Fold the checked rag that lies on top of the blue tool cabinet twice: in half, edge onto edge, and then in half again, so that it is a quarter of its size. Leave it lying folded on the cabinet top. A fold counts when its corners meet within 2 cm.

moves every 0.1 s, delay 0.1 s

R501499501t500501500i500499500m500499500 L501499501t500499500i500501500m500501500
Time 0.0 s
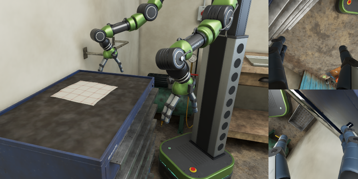C522 R463598557500600500412500452126t500425646i512574647m488574647e519512588 L545598426500600500588500548126t500575645i512426647m488426647e586513477

R502499501500502501500t500509500i500491500m500491500 L501498501500502501500t500491500i500509500m500509500
R502500500500505502500t500512500i500488500m500488500 L501498500500505501500t500488500i500512500m500512500
R503501498499512504500t500511500i500489500m500489500 L501497500499512503500t500489500i500511500m500511500
R503502496499520507500t500510499i500490499m500490499 L501495498499520505500t500489500i500511500m500511500
R504503494498528508500t500511500i500489500m500489500 L501491498499528506500t500489500i500511500m500511500
R506501493498533509500t500511500i500489500m500489500 L502487499498533505500t500489500i500511500m500511500
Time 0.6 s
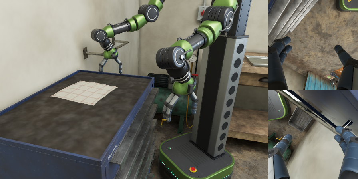C522 R463598556496600500408496462105t500438646i512560647m488560647e522514590 L545597425497600500592503539105t500562646i512439647m488439647e587515478

R508497493497536507500t500512500i500488500m500488500 L502483500498536504500t500489500i500511500m500511500
R511493494497538506500t500511500i500489500m500489500 L503478501498537502500t500489500i500511500m500511500
R512487494497538503500t500511500i500489500m500489500 L504473503498537500500t500489500i500511500m500511500
R515482494497538501500t500511500i500488500m500488500 L504468504498536499500t500489500i500512500m500512500
R516476493496537499500t500512500i500488500m500488500 L504462506498535497500t500489500i500512500m500512500
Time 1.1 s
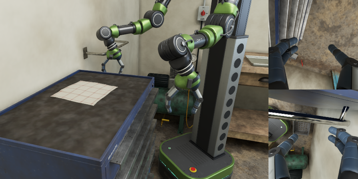C522 R466597553487599501401487509071t500455646i512544647m488544647e531523595 L545591425492600501599508492072t500545646i512456647m488456647e593523486

R517470493496536497500t500512500i500488500m500488500 L504457507498534496500t500488500i500512500m500512500
R517463492497534496500t500503499i500498499m500498499 L502452508499533496500t500497499i500502499m500502499
R517457491497533494500t500511497i500491498m500491498 L500448509499531496500t500489497i500508498m500508498
R515451489497531494500t500503499i500498499m500498499 L497445510499530496500t500498500i500502500m500502500
R513446487497530494500t500511498i500492499m500492499 L493443511498529496500t500490498i500508499m500508499
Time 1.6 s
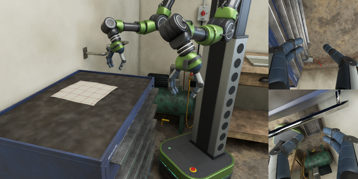C522 R472585550491600503417491555046t500468645i512531646m488531646e539528600 L546574427497600502585504447048t500533645i512468646m488468646e597527493

R509441484498528494500t500499501i500500501m500500501 L488442512498529497500t500500501i500502501m500502501
R506437481499526495500t500504500i500497500m500497500 L485441513499528498500t500494499i500504499m500504499
R501434478499524495500t500496502i500502501m500502501 L480442515499527498500t500503502i500499501m500499501
R498433475500523496500t500497501 L476443517499527499500t500502501
R493433471500522497500 L472445519499527499500
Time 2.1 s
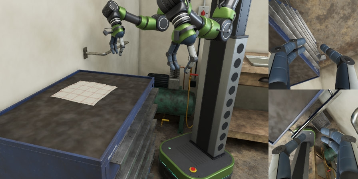C522 R475562543499600502444498583035t500474645i512527646m488527646e539528598 L541551431501600500558500419035t500526645i512474646m488474646e594527495

R489434467500522498500 L468447521499526500500
R486436464500522499500 L465449524500526500500
R483439461501522500500 L462452527500526501500
R481443457501522500500 L460455529501525501500
R479446454501522500500 L458457532501525501500
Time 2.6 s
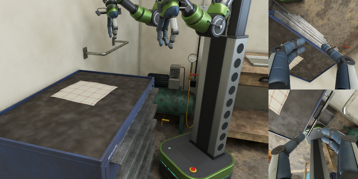C522 R471536530503600503471498596040t500471645i512528646m488528646e529519588 L528530439501600499525499403039t500529646i512472647m488472647e585522495

R478450450500522500500 L457460535501525500500
R478453447500522500500 L456462537501525500500
R478457445500522501500 L456465539502524500500
R478460443500522502500 L456467541502524500500
R480463443500522503500 L457469542502523501500
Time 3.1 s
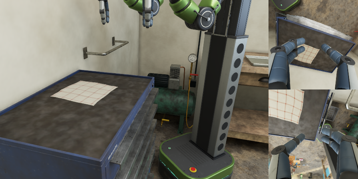C522 R462517510505600503501497600040t500471645i512528647m488528647e519502573 L510515452501600500491500400039t500529646i512472647m488472647e572514498

R482467444499520504500 L460471542501522501500
R486473453499517504500 L467476536501519501500
R490480465499512504500 L476482528501514501500
R494487478499508504500 L485489518501509501500
hold
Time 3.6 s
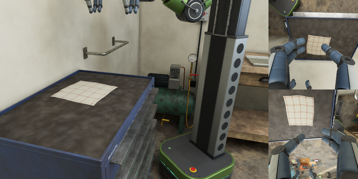C522 R455505489503600502527497596040t500471645i512528647m488528647e516483560 L494505467501600501463502407039t500529646i512472647m488472647e562506502

hold
hold
L500498502500500500500
L501499501
L501499501
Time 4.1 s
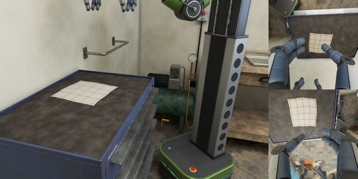C522 R454503486500600501531499595040t500471645i512528647m488528647e516481559 L492503469501600502460502408039t500529646i512472647m488472647e561505503

hold
R502499502
R503499503 L502498502
hold
hold
L502499501
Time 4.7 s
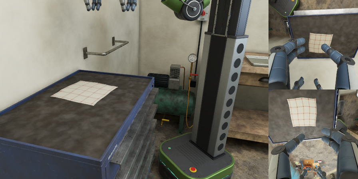C522 R454503486500600501531499595040t500471645i512528647m488528647e516482559 L492503469501600502460502408039t500529646i512472647m488472647e561505503

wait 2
R501500501 L501501501
R501503501e498500499 L501504501e499504499
R501509501e498506499 L501510501e499509499
R502516501e498513499 L501517501e499517499
R502523501e498519500 L501523501e499522499
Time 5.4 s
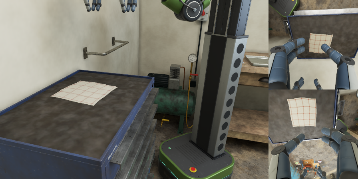C522 R454504486500600501531499595040t500471645i512528647m488528647e516483559 L492504469501600502460502408039t500529646i512472647m488472647e561506503

R501530501e499524500 L501529501e501527500
R501532501e499526500 L501532501e501529500
R501531502e499526500 L501530501e500529500
R502528502e498525500 L501528501e499528500
R502527502e498525500 L502527501e499527499
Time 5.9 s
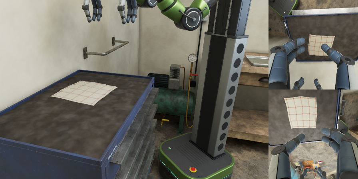C522 R454516486500600502531498595040t500471645i512528647m488528647e516493559 L492516469501600502460502408039t500529646i512472647m488472647e562516503

R502527501e498524499 L502528501e499527499
R501527501e498524499 L501527501e499527499
R501527501e498524499 L501528501e499527499
R501526501e498524499 L501526501e498526499
R501527501e498524499 L501527501e499527499
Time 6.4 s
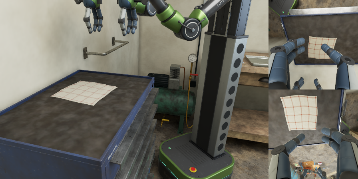C522 R454527486500600501531499595040t500471645i512528647m488528647e516504559 L493527469501600502460502408039t500529646i512472647m488472647e562528503

R501527501e498525499 L501527501e499527499
R502528501e498525499 L501528501e499527499
R502528501e498525500 L501528501e499527499
R502527501e498524500 L501527501e499527499
R501526501e498524499 L501526501e499526499
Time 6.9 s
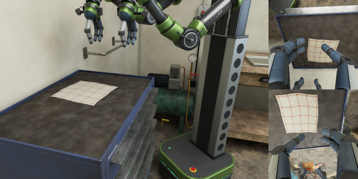C522 R454538486500600501531499595040t500471645i512528647m488528647e516516559 L492538469501600502460502408039t500529646i512472647m488472647e562539503

R501525502e498523499 L501525501e498526499
R501526502e498524499 L501526501e499526499
R501526502e498524500 L501526501e499526499
R501525501e498523499 L501525501e499526499
R501522501e498521499 L501522501e497524499
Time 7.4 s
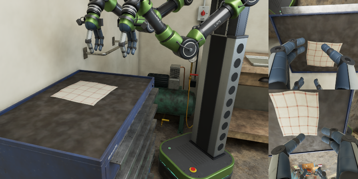C522 R454549486500600502531498595040t500471645i512528647m488528647e516526559 L492549469501600502460502408039t500529646i512472647m488472647e562550503

R501516501e497517498 L501516501e496519499
R502510501 L501509501
hold
hold
hold
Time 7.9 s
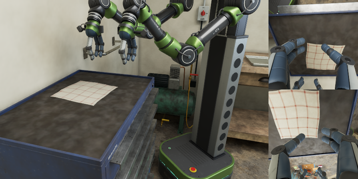C522 R454555486500600501531499595040t500471645i512528647m488528647e516534559 L492555469501600502460502408039t500529646i512472647m488472647e561557503

R501500501
hold
hold
R497505501 L495505502
R492511502498499500500 L488511503
R483523502496499501500 L476522506
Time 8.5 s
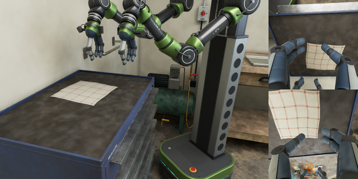C522 R454556486500600501530499595040t500471645i512528647m488528647e516534559 L492556469501600502460502408039t500529646i512472647m488472647e561557503

R476534502495499501500 L465533508500499500500
R473543502493499502500 L459542510
R473547503492499502500 L458547510
R477549503491499503500 L461551510499499501500
R481548503491499503500 L466552509499498501500
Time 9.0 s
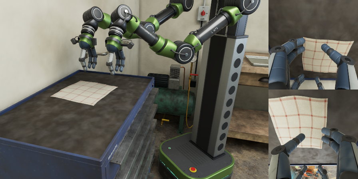C522 R444571486499600494529506596040t500471645i512528647m488528647e514535562 L477571472502600502461503408039t500529646i512472647m488472647e558555505

R488543502493499503500 L476548507
R493535501495499502500 L485541505
R497527501 L493530502
R500520501 L498522501
R502514501499500501500 L500515500
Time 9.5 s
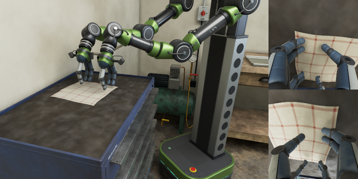C522 R439586486497599486527514595040t500471645i512528647m488528647e513540566 L469587474501600501462502407039t500529646i512472647m488472647e557553508

R502509501 L501510500
L501506500
Lt500501500
hold
hold
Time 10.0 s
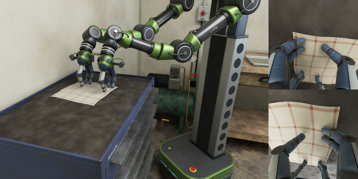C522 R440589486496599485527515595039t500471645i512527646m488527646e513541567 L469590474500600501462501407039t500529645i512472647m488472647e557554508

R505503501 L505504502
R509502503 L510503504t500501501
R519502507m500502501 L520502507
R528502511i500502501 L529502510i500499500m500499500
R536501514i500503501 L536503513
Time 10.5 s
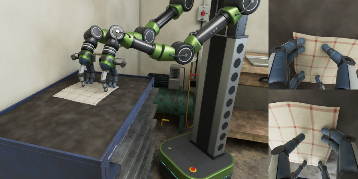C522 R442589487496599485527515595038t500471645i512526646m488526646e515544568 L471590475500600501462501407040t500530646i512473647m488473647e559556508

R540501515m500504501 L540503515
R542502516i500503501m500504501 L541503515i500498500
R542502516i500503501 L541503516
R541502516m500503501 L540503515
R538502515i500503501 L538503515
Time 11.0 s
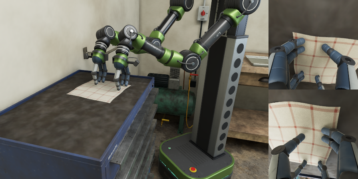C522 R457589493495599485527516595040t500471645i512528646m488527646e525560573 L486590481499600500462500407040t500530646i512472646m488472647e570568512

R531502512m500503501 L532503512
R523502508 L524502509
R514500505m500503501 L515500505
R507497502 L508497502t500499500
R502491500501500499500m500503501 L503492500i500500501
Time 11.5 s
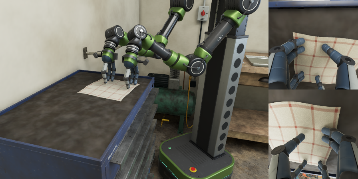C522 R467588497495599485527516595040t500471645i512528647m488528647e532568577 L496590485500600501462501407041t500530646i512471646m488472647e577574514

R498486498502500499500 L500486497i500501500
R493482495504500499500i500499500m500499500 L498481493
R486482492506500498500i500498499m500498499 L496481488
R477485486508500498500 L492484480
R469491481509500497500 L489490474
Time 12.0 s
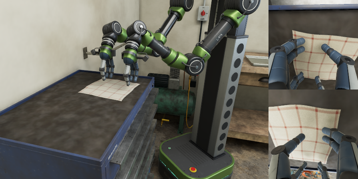C522 R464583495497599490527510596041t500471645i512529647m488529647e529564574 L495584482501600501462501407039t500529646i512472646m488472647e575572513

R465497478509500497500 L487495470
R465501479509500498500 L488499471
R476501486506500499500 L492500479
hold
R497499499
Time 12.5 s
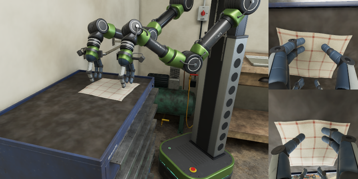C522 R451583487501600502527498596040t500471645i512528646m488528647e518543563 L491583471501600502462502407039t500529646i512472646m488472647e571568508

hold
hold
hold
hold
hold
R501499500
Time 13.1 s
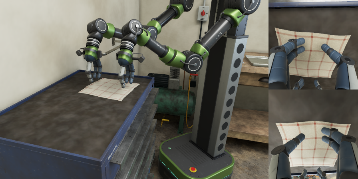C522 R451583487501600502527498596040t500471645i512528646m488528647e517541563 L490583471501600501462502407039t500529646i512472646m488472647e570567507

hold
hold
hold
R501502502 L500503501
R501505503500501500500 L500506501
R501510503 L500510502500501500500
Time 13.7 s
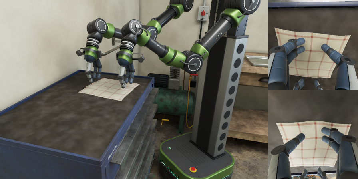C522 R451583487501600502527498596040t500471645i512528646m488528647e517541562 L490583471501600501462502407039t500529646i512472646m488472647e570568507

R501513503 L500512501
R501515502 L501514501
R501514502 L501514501
R501511501 L501512501
R502509501 L501509501
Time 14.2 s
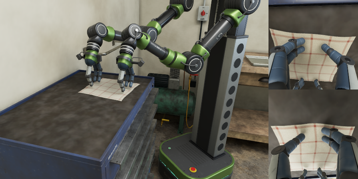C522 R451588488501600502528498596040t500471645i512528646m488528647e518542563 L490588471501600501462502408039t500529646i512472646m488472647e572569508

L501505501
L501504501t500501500
hold
hold
R501503501t500504500i500495500m500495500 Lt500495500i500504500m500505500
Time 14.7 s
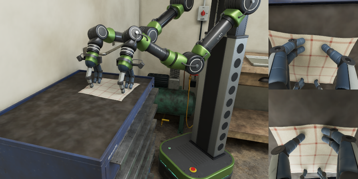C522 R451590488500600501528499596040t500471645i512528646m488528647e518543563 L490590471500600501462501408039t500529645i512472646m488472647e573569508

hold
Li500504500
Rt500504500i500496500m500495500 Lt500496500i500504500m500505500
Rt500504500i500496500m500495500 Lt500496500i500504500m500505500
Ri500496500m500495500 Lt500496500i500504500
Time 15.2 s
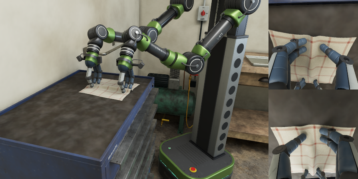C522 R451590487500600501528499596030t500475645i512522646m488523647e518543563 L490590471500600501462501408030t500524645i512477646m488477646e573569508

Rt500504500i500496500m500495500 Lt500496500i500504500m500505500
Ri500496500m500495500 Lt500496500i500504500m500504500
Rt500503500i500496500m500495500 Lm500504500
Rt500503501i500496500m500495500 Lt500497501i500504501m500504501
Rt500503501i500496500m500495500 Lt500497501m500504501
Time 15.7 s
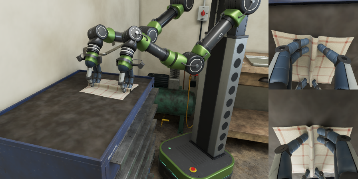C522 R451590488500600501528499596019t500480645i512517646m488516646e518542563 L490590471500600501462501408018t500519645i512482646m488484646e573569508

Rt500503501i500496501 Lt500497501i500504501m500504501
Rt500504500i500496500m500495500 Lt500496500i500505500m500505500
Rt500504500i500496500m500495500 Lt500495500i500505500m500506500
Rt500504500i500495500m500495500 Lt500495500i500505500m500506500
Rt500504500m500495500 Lt500496500i500505500m500505500
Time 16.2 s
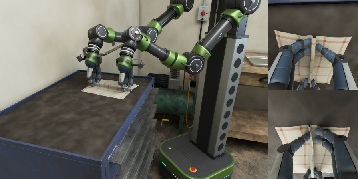C522 R451590488500600501528499596008t500485645i512511646m488509646e518542563 L490590471500600501462501408006t500513645i512489646m488490647e573569508

Ri500496500m500495500 Lt500496500i500505500m500505500
Rt500503500i500496500m500495500 Lt500496500i500504500m500505500
Rt500503500i500496500m500495500 Li500504500m500505500
Ri500496500m500495500 Lt500501500i500505500m500505500
Rt500504500i500496500 Li500505500m500500499
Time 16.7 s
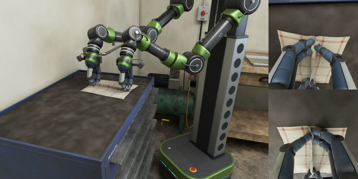C522 R451590488500600501528498596000t500489645i512505646m488503647e518542563 L490590471500600501462501408000t500510646i512494647m488495647e572569508

Ri500496500 Li500505500
Rt500501499i500499499m500498499 Lt500496499i500501499m500503499
Rt500505498i500496498m500495498 Lt500493498i500503498m500506498
Rt500508496i500494497m500492496 Lt500490496i500505497m500509497
Rt500510496i500493497m500491496
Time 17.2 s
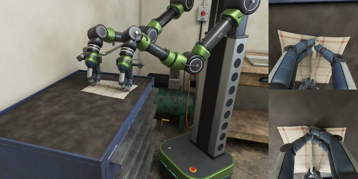C522 R451589488501600501528498596000t500489645i512504646m488502647e518542563 L490590471500600501462501408000t500510645i512496646m488496647e572569508

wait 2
R501498501 L501498499
R501492501500501500500m500492497 L501492498500501500500
R500480501499502501500 L498480496498503501500
R500468500497504502500 L496467493497506502500
R500458500495505504500 L493458489495509503500
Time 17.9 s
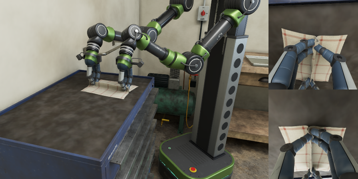C522 R450587487501600501529499596000t500490645i512503646m488502647e518543563 L489587470500600501460501408000t500509645i512496646m488497646e572569507

R499453500493507505500 L490453485493512504500
R498453499492508505500 L487454482492514505500
R498457498492509505500 L486457480491514505500
R498466499493508505500 L487465482492513505500
R499474499495507504500 L490473486494510504500
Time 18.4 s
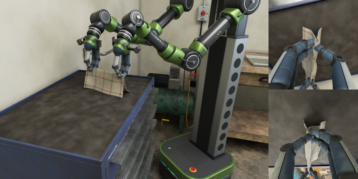C522 R449569486494599492539510592000t500490645i512503646m488502647e519544564 L485570463494599491445490417000t500509645i512496646m488497646e567564505

R500483500 L495483492496507503500
R501490500498502501500 L498491496
hold
hold
hold
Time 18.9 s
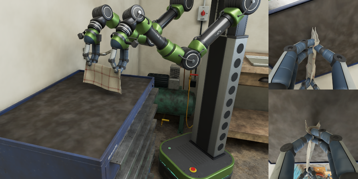C522 R449564486491599488542515589000t500490645i512503646m488502647e519545564 L482564460490599488439484422000t500509645i512496646m488497646e566562503

hold
L501499501
hold
R504503505498501501500 L504503505498500501500
R510510512495501503500 L510509512496500503500
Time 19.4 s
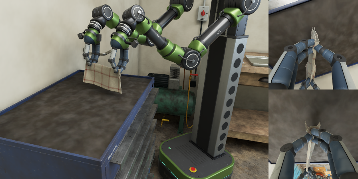C522 R449564486491599488542515589000t500490645i512503646m488502647e519545564 L482564460490599487439484422000t500509645i512496646m488497646e566562503

R517518522492502506500 L517518522492500506500
R524526531488503508500 L524525530489500509500
R528530536485503510500 L529530536486500511500
R530532538484504511500 L531532537485500512500
R530532537483504511500 L530532536484500512500
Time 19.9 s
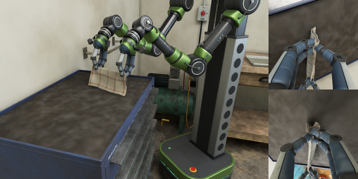C522 R456573495481595474543531585000t500490645i512503646m488502647e528563574 L489573469481595475442468425000t500509645i512496646m488497646e577573511

R529531535484504511500 L528530534484500512500
R526528531485503510500 L526528531485500512500
R523525528486503510500 L523525528486500511500
R519521523487503508500 L520522523488500509500
R515517519490502507500 L515517518491501507500
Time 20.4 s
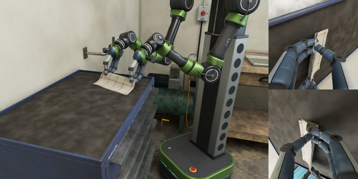C522 R466584508467584456541554573000t500490645i512503646m488502647e548583595 L499584482466583456449445434000t500509645i512496646m488497646e601586522

R510511513493501505500 L511511512494501505500
R506506507496501503500 L506506507
L503503503498500502500
hold
hold
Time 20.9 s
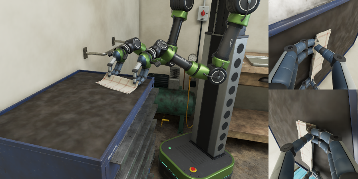C522 R469587511462578450539562568000t500490645i512503646m488502647e558587603 L502588486461578450452437439000t500509645i512496646m488497646e611589524

L501499500500500500500
R501499501
hold
Rt500506497i500497498m500495497 Lt500494497i500503498m500504498
Rt500495500i500509501m500509500 Lt500504500i500492500m500492500
Rt500483500i500518500m500523500 Lt500516501i500482501m500479501
Rt500478501i500522501m500528500 Lt500520501i500482501m500481500
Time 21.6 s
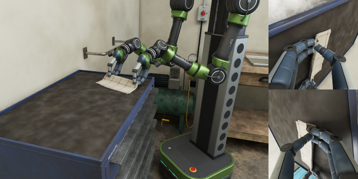C522 R469588512462578450539562568000t500490644i512504646m488503647e558587603 L502588486461578450452437439000t500509645i512496646m488496646e611589524

Ri500519500 Li500481501m500480501
Ri500514500m500514500 Li500488500m500489500
Rt500497500i500509500m500513501 L501500501i500491500m500491500
Ri500508500m500512501 Li500492500m500492500
Ri500508501m500513501 Li500492501m500492501
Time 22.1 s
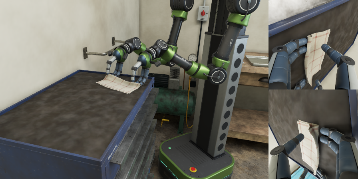C522 R468587511461578450539563567039t500469645i512526646m488524645e557587603 L502587486461578450452437439035t500529646i512477646m488477646e611589524

Ri500508501m500513501 Li500491501m500491501
Ri500508501m500514502 Lm500491502
R502503502m500514502 L502501501i500491502m500490502
R502502502i500508501m500514502 L502501502i500490502
R503501503m500514502 L503500503m500490502
R504499504m500514502 L503497504
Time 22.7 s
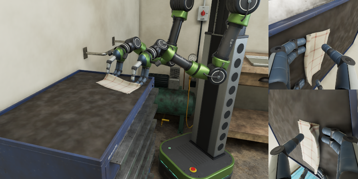C522 R469586511461578450539563567044t500469645i512530646m488528645e557587603 L502587486461577450452437439038t500529646i512474646m488474646e611589524

R504495505i500506501m500514502 L504494504i500491502m500491502
R505490504501499501500i500505501m500513502 L506487506m500492501
R505485503502497502500i500502501 L508478507500499500500
R507480500506492505500i500496500m500507501 L516467509i500501500m500501500
R508475495511487507500i500495500m500497500 L529458512499499500500i500506499m500506499
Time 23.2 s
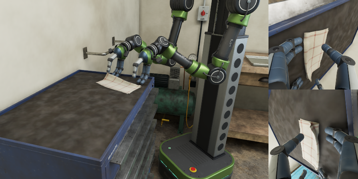C522 R470583513462578451537562569053t500469645i512536647m488541648e558587603 L504582488461578450452437439047t500529646i512465648m488465648e611589524

R510474490515481509500i500495499m500491499 L541455513m500507499
R512476486518478509500m500489499 L550459513i500505499
R512479483518476509500 L548468511501500500500
R512481481518475509500 L539479509
R512484479518474508500 L527487506
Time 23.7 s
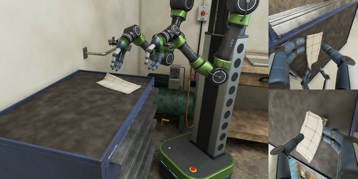C522 R474574508464583458510548587046t500469645i512531646m488532647e551584597 L520567493461577450453437439041t500529646i512471647m488471647e615590525

R512486479517474508500 L515494503500500499500
R511488479517473507500
R511489479516472506500
R511490480516472505500
R510492481516471505500
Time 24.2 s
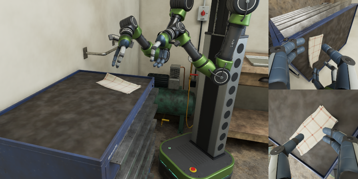C522 R478569500468588466472526592045t500469645i512531646m488531647e541577585 L524565494462578450452437438041t500529646i512471647m488471647e618590525

R509494483516471504500
R508496485515470503500
R506497488515470501500
R504499491514471500500
R503499494512475499500
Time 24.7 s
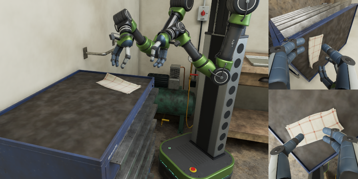C522 R481568494476593474436505577045t500469645i512531646m488531647e534567575 L525565494462578450452437438041t500529646i512471647m488471647e618590525

R502500497509481498500
R502499499505488499500
R502499500503494499500 L501499501
hold
hold
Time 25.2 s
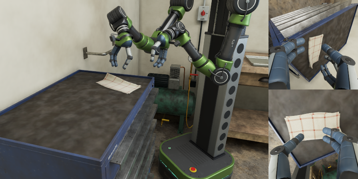C522 R482568493482596479421499562045t500469645i512531646m488531647e529559569 L525565494462578450452437438041t500529646i512471647m488471647e618590525

hold
R500504498501500499500
R499509496504500497500
R497519492507500494500
R496527490511500492500
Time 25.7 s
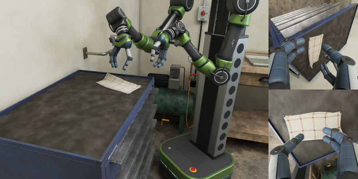C522 R482570492484597482421499561045t500469645i512531646m488531647e528558568 L525564494462578450452437438041t500529646i512471647m488471647e618590525

R496533489513500490500
R497536491514500490500
R498533494511501491500
R499529497508501494500
R500522499
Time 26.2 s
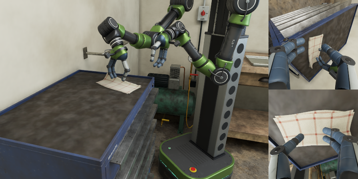C522 R480583488497600498421498562045t500469645i512531646m488531647e525549562 L524565493462578450452437438041t500529646i512471647m488471647e618590525

R501517501502500499500
R501512501
R501510501
hold
hold
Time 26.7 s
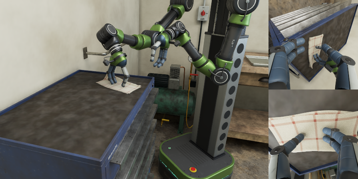C522 R480589488499600501421498562045t500469645i512531646m488531647e524548561 L525564494462578450452437438041t500529646i512471647m488471647e618590525

hold
Rt500503500i500496500m500495499
Rt500504500
Ri500495500m500495500
Rt500504500i500496500m500496500
Rt500504500i500496500m500496500
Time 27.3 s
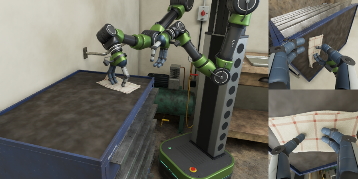C522 R480589488499600501421499562039t500471645i512527646m488527646e524548561 L525565494462578450452437438041t500529646i512471647m488471647e618590525

Ri500496500m500495500
Rt500504500i500496500m500495500
Ri500496500m500496500
Rt500503500i500496500m500495500
Rt500503501i500496500m500495500
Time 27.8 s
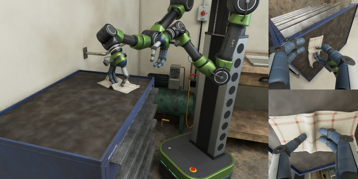C522 R480589488499600501421499562029t500476645i512522646m488521646e524548561 L525564494462578450452437438041t500529646i512471647m488471647e618590525

Rt500503501i500496500
Rt500503501i500496500m500495500
Rt500504500i500496500m500495500
Rt500504500i500496500
Rt500504500i500496500m500495500
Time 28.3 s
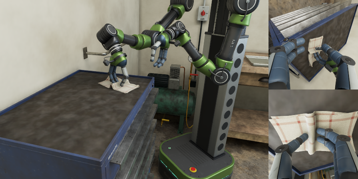C522 R480589488499600501421499562019t500480645i512516646m488515646e524548561 L525564494462578450452437438041t500529646i512471647m488471647e618590525

Rt500504500i500496500m500495500
Rt500504500i500496500m500495500
Ri500496500m500495500
Rt500503501i500496500m500495500
Rt500503501i500496500m500495500
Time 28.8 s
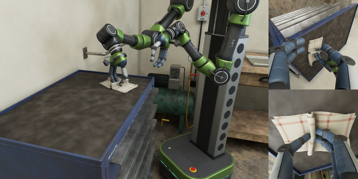C522 R480589488499600501421498562007t500486645i512511646m488509646e524548561 L525564494462578450452437438041t500529646i512471647m488471647e618590525

Rt500503501i500496500m500495500
Rt500504500i500496500m500495500
Rt500505500i500495500m500494500
Rt500501500i500495500
Ri500495500m500498499
Rt500503499i500498499m500496498
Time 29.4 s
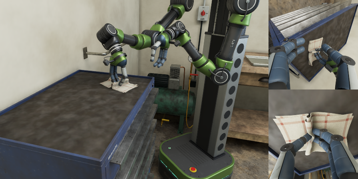C522 R480589488499600501421498562000t500488646i512505647m488504648e524548561 L525564494462578450452437438041t500529646i512471647m488471647e618590525

Rt500507498i500496498m500494498
Rt500510496i500494496m500491496
Rt500511496i500493497m500490496
Ri500493497
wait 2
R502498501
R503492500500500499500
R506480497498500497500
R511468493496500496500
R517458488494500493500
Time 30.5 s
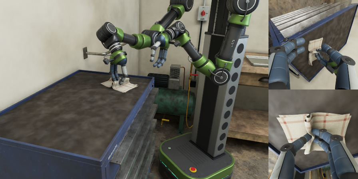C522 R481586487500600500421500562000t500489646i512505647m488504648e524547561 L524565493462578450452437438041t500529646i512471647m488471647e618590525

R523453484493500491500
R527453480492500489500
R528456479491500489500
R525465481492500490500
R520473486493500491500
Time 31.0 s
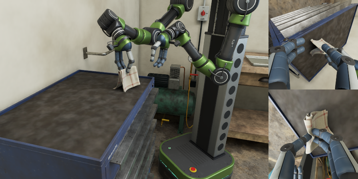C522 R491569480513599490422516561000t500489646i512505647m488504648e524544558 L525564494462578450452437438041t500529646i512471647m488471647e618590525

R513483492
hold
R503496499
hold
hold
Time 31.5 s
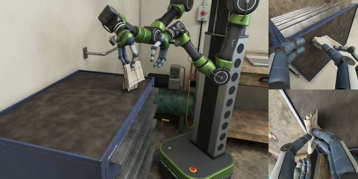C522 R495563476519597486424524560000t500489646i512505647m488503648e524542557 L525564494462578450452437438041t500529646i512471647m488471647e618590525

hold
hold
hold
hold
hold
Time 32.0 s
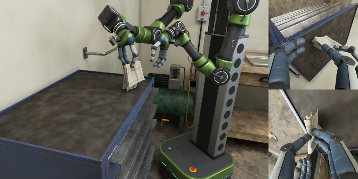C522 R495563476519597486424524560000t500489646i512505647m488503648e524542557 L525564494462578450452437438041t500529646i512471647m488471647e618590525

hold
hold
hold
hold
hold
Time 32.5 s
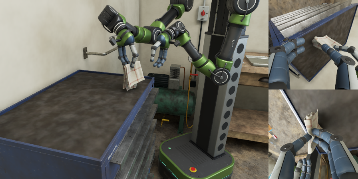C522 R495563476519597486424524560000t500489646i512505647m488503648e524542557 L525565494462578450452437438041t500529646i512471647m488471647e618590525

hold
hold
hold
hold
hold
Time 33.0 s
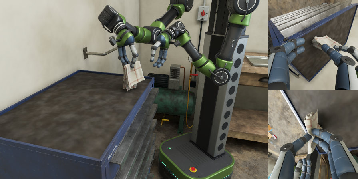C522 R495563476519597486424524560000t500489646i512505647m488503648e524542557 L525565494462578450452437438041t500529646i512471647m488471647e618590525

hold
hold
R494506507497500499500
R486514514495500497500
R476523522493501495500
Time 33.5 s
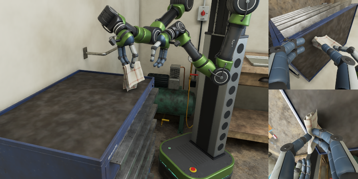C522 R494564477520597485424525560000t500489646i512505647m488503648e524542558 L525565493462578450452437438041t500529646i512471647m488471647e618590525

R469528527492501493500
R466532530491502493500
R465532531490502492500
R467531529490502493500
R469530528490501493500
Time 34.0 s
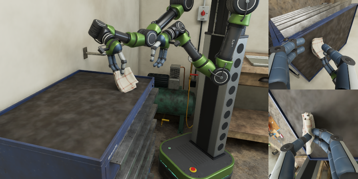C522 R481576487528592473428539557000t500489646i512505647m488503648e518547567 L524565494462578450452437438041t500529646i512471647m488471647e618590525

R473527525491501493500
R476523522491501494500
R482518517493501495500
R487513513495501497500
R492508508497501498500
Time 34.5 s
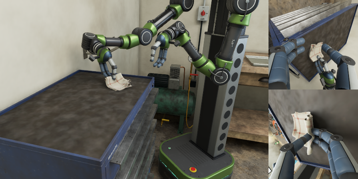C522 R471586495536585462433552553000t500489646i512505647m488503647e511546574 L524565494462578450452437438041t500529646i512471647m488471647e618590525

hold
hold
hold
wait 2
L496500497501501499500t500503500i500498500m500498500
L489502493502502498500
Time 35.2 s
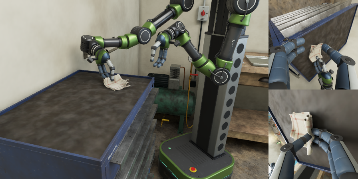C522 R469587496537584460434554552000t500489646i512505647m488503647e509544575 L524565494462578450452437438041t500529646i512471647m488471647e618590525

L477505486505503495500
L468507480507503493500t500501500
L462509477509504491500i500499500m500499500
L460510476509505491500
L461512478510506490500
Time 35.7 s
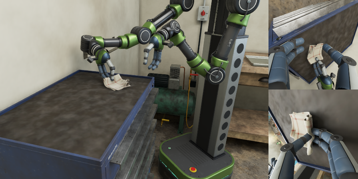C522 R469587496537584461434554553000t500489646i512505647m488503647e509544575 L515567488466584457446445436045t500532646i512470647m488470647e608588524

L463513479511506489500
L466513481512507488500
L468514483512507488500
L471515486513507488500
L474516488513507487500
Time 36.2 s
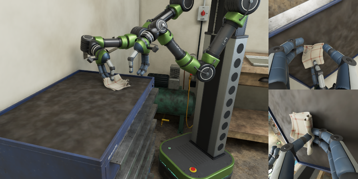C522 R469587496537584461434554553000t500489646i512505647m488503647e509545575 L501573480477594473433465434045t500532646i512469647m488469647e591582517

L479517491513507486500
L482518494514508486500
L486519496514507487500
L488520498513507488500
L492522499509505491500
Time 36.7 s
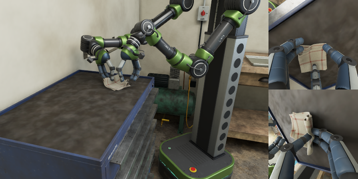C522 R469587496537584461434554553000t500489646i512505647m488503647e510545576 L492581477494600493423491437045t500532646i512469647m488469647e579574510

L495522501
L497520501
L499515502
L499510502
L498505503
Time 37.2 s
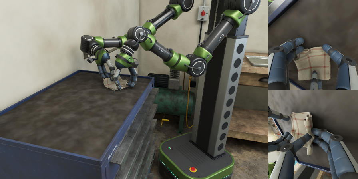C522 R469587496537584461434554552000t500489646i512505647m488503647e510545576 L489589477502600501420502440045t500532646i512469647m488469647e576572508

L497502504
L496502504
L496502504
L496501504
hold
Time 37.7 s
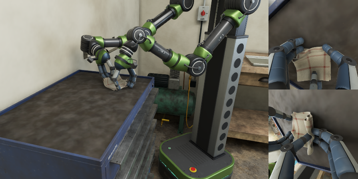C522 R469587496537584461434554552000t500489646i512505647m488503647e509545575 L488590478501600500420501440045t500531645i512469647m488469647e576572509

L499501503
hold
Lt500502501
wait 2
Rt500508496i500496497m500494496
Rt500498498i500507499m500506499
Rt500486499i500517500m500515499 Lt500502500
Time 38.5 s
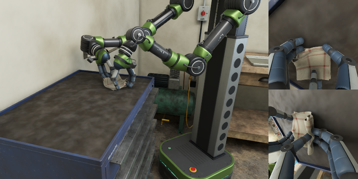C522 R469587496537584461434554552000t500489646i512505647m488503647e509545576 L487590479501600500420501440045t500532646i512469647m488469647e576572509

Rt500482500i500522501m500522500
Rt500484501m500520500
Ri500511500m500514500
Rt500497500m500508500
Ri500505500m500507501
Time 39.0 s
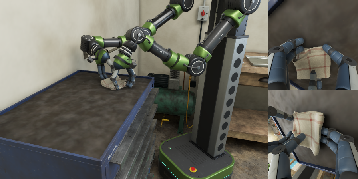C522 R469587496537584460434554552035t500472646i512525647m488523646e509544575 L487590479501600500420501440046t500532645i512469647m488469647e576572509

Rm500507501
Ri500504500m500507501
Rm500508501
R501500502
R500499502i500504501m500508502
R499498503i500503501m500508502
R498496503m500508502
R497492504 Lt500501501
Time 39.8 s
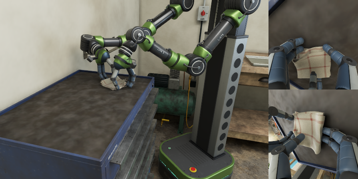C522 R469586497537584461434554553041t500471645i512530647m488528646e509544576 L487590479501600501420501440046t500532645i512469647m488469647e576572509

R497488504500500501500i500499500
R497485504502500503500i500498500
R498481504504499506500m500497499
R498476504506499508500i500498500m500495499
R499472503507499510500m500495499
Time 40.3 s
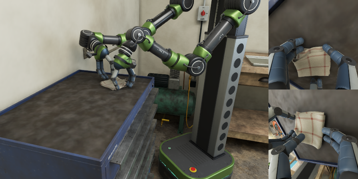C522 R467582498534586463432550553043t500471645i512529647m488532647e509544576 L487590479501600500420501440045t500532646i512469647m488469647e576572509

R501472501508499511500
R503476499507499511500m500498500
R504482498506499508500
R503488499504499505500
hold
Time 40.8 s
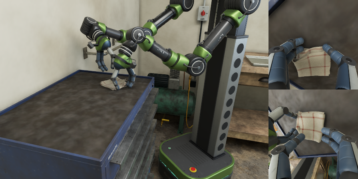C522 R467573498522593471425535556040t500471645i512528647m488528647e511545574 L487590479501600500420501440045t500532646i512469647m488469647e576572509

Lt500501500
hold
hold
R500498501502504501500 L502500500
R497496502504510501500 L503496499t500502500
R494492504507517501500 L503487500
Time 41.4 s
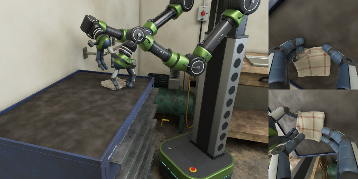C522 R467571498521594473425533557040t500471645i512528647m488528647e511544573 L487590478501600500420501440045t500532646i512469647m488469647e576572509

R491488505509524502500 L502477501
R488485506510528502500 L497469506t500499500
R487483507511530502500 L493467511
R485483507511530502500 L488473517
R484482507511530502500 L484482521
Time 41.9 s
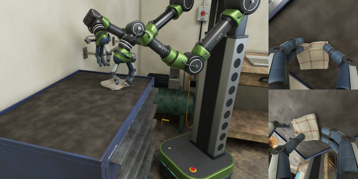C522 R463567500511597480446523581040t500471645i512528647m488528647e513547573 L487582480502600501420502440046t500533646i512469647m488469647e572569509

R482481508511529503500 L484495522
R482479508511529503500 L484505521
R482479508511528502500 L488515516
R484480507510526502500 L492520512
R487484505508520502500 L496522507
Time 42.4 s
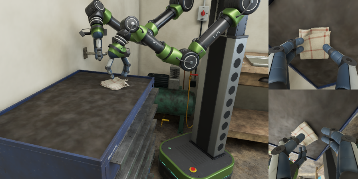C522 R455560503503600492482508598040t500471645i512528647m488528647e513545571 L480580487502600501420502440046t500532646i512469647m488469647e567566512

R491488504506514502500 L499521503
R495492502503508501500 L500518501
L501515501
hold
hold
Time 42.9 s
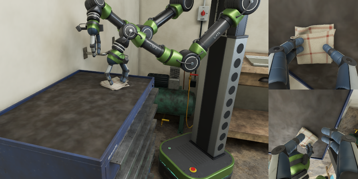C522 R451556505501600500502500600040t500471645i512528647m488528647e511541569 L479588489502600501420502440046t500532646i512469647m488469647e569568513

hold
hold
L501497500
L501493500
L502484500
L505473499
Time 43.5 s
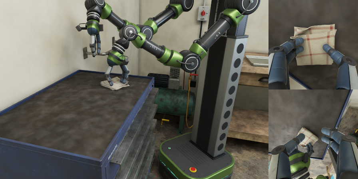C522 R451556505500600500502500600040t500471645i512528647m488528647e511541569 L479588489502600501420502440046t500532646i512469647m488469647e570568513

L512458495
L521447491
L529445487
L533450486
L530462488
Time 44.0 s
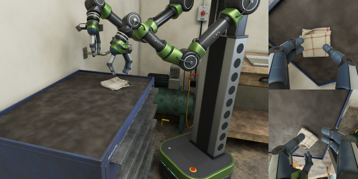C522 R451556505501600500502500600040t500471645i512528647m488528647e511541569 L484573486501600501420501440046t500532646i512469647m488469647e567566511

L524474490
L515485494
hold
hold
hold
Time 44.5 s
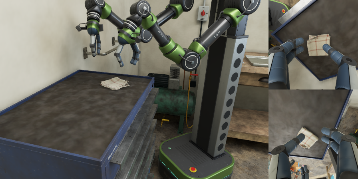C522 R451556505500600500502500600040t500471645i512528647m488528647e511541569 L492563483501600501420502440046t500532646i512469647m488469647e567565508

hold
hold
hold
hold
hold
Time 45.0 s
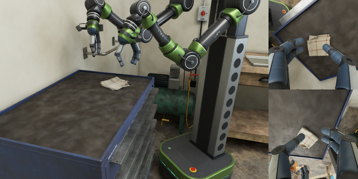C522 R451556505500600500502500600040t500471645i512528647m488528647e511541569 L492562483502600501420502440046t500532646i512469647m488469647e567565508

hold
hold
hold
hold
hold
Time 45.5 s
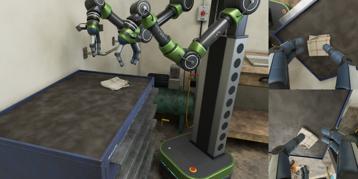C522 R451556505500600500502500600040t500471645i512528647m488528647e511541569 L492562483502600501420502440046t500532646i512469647m488469647e567565508

done
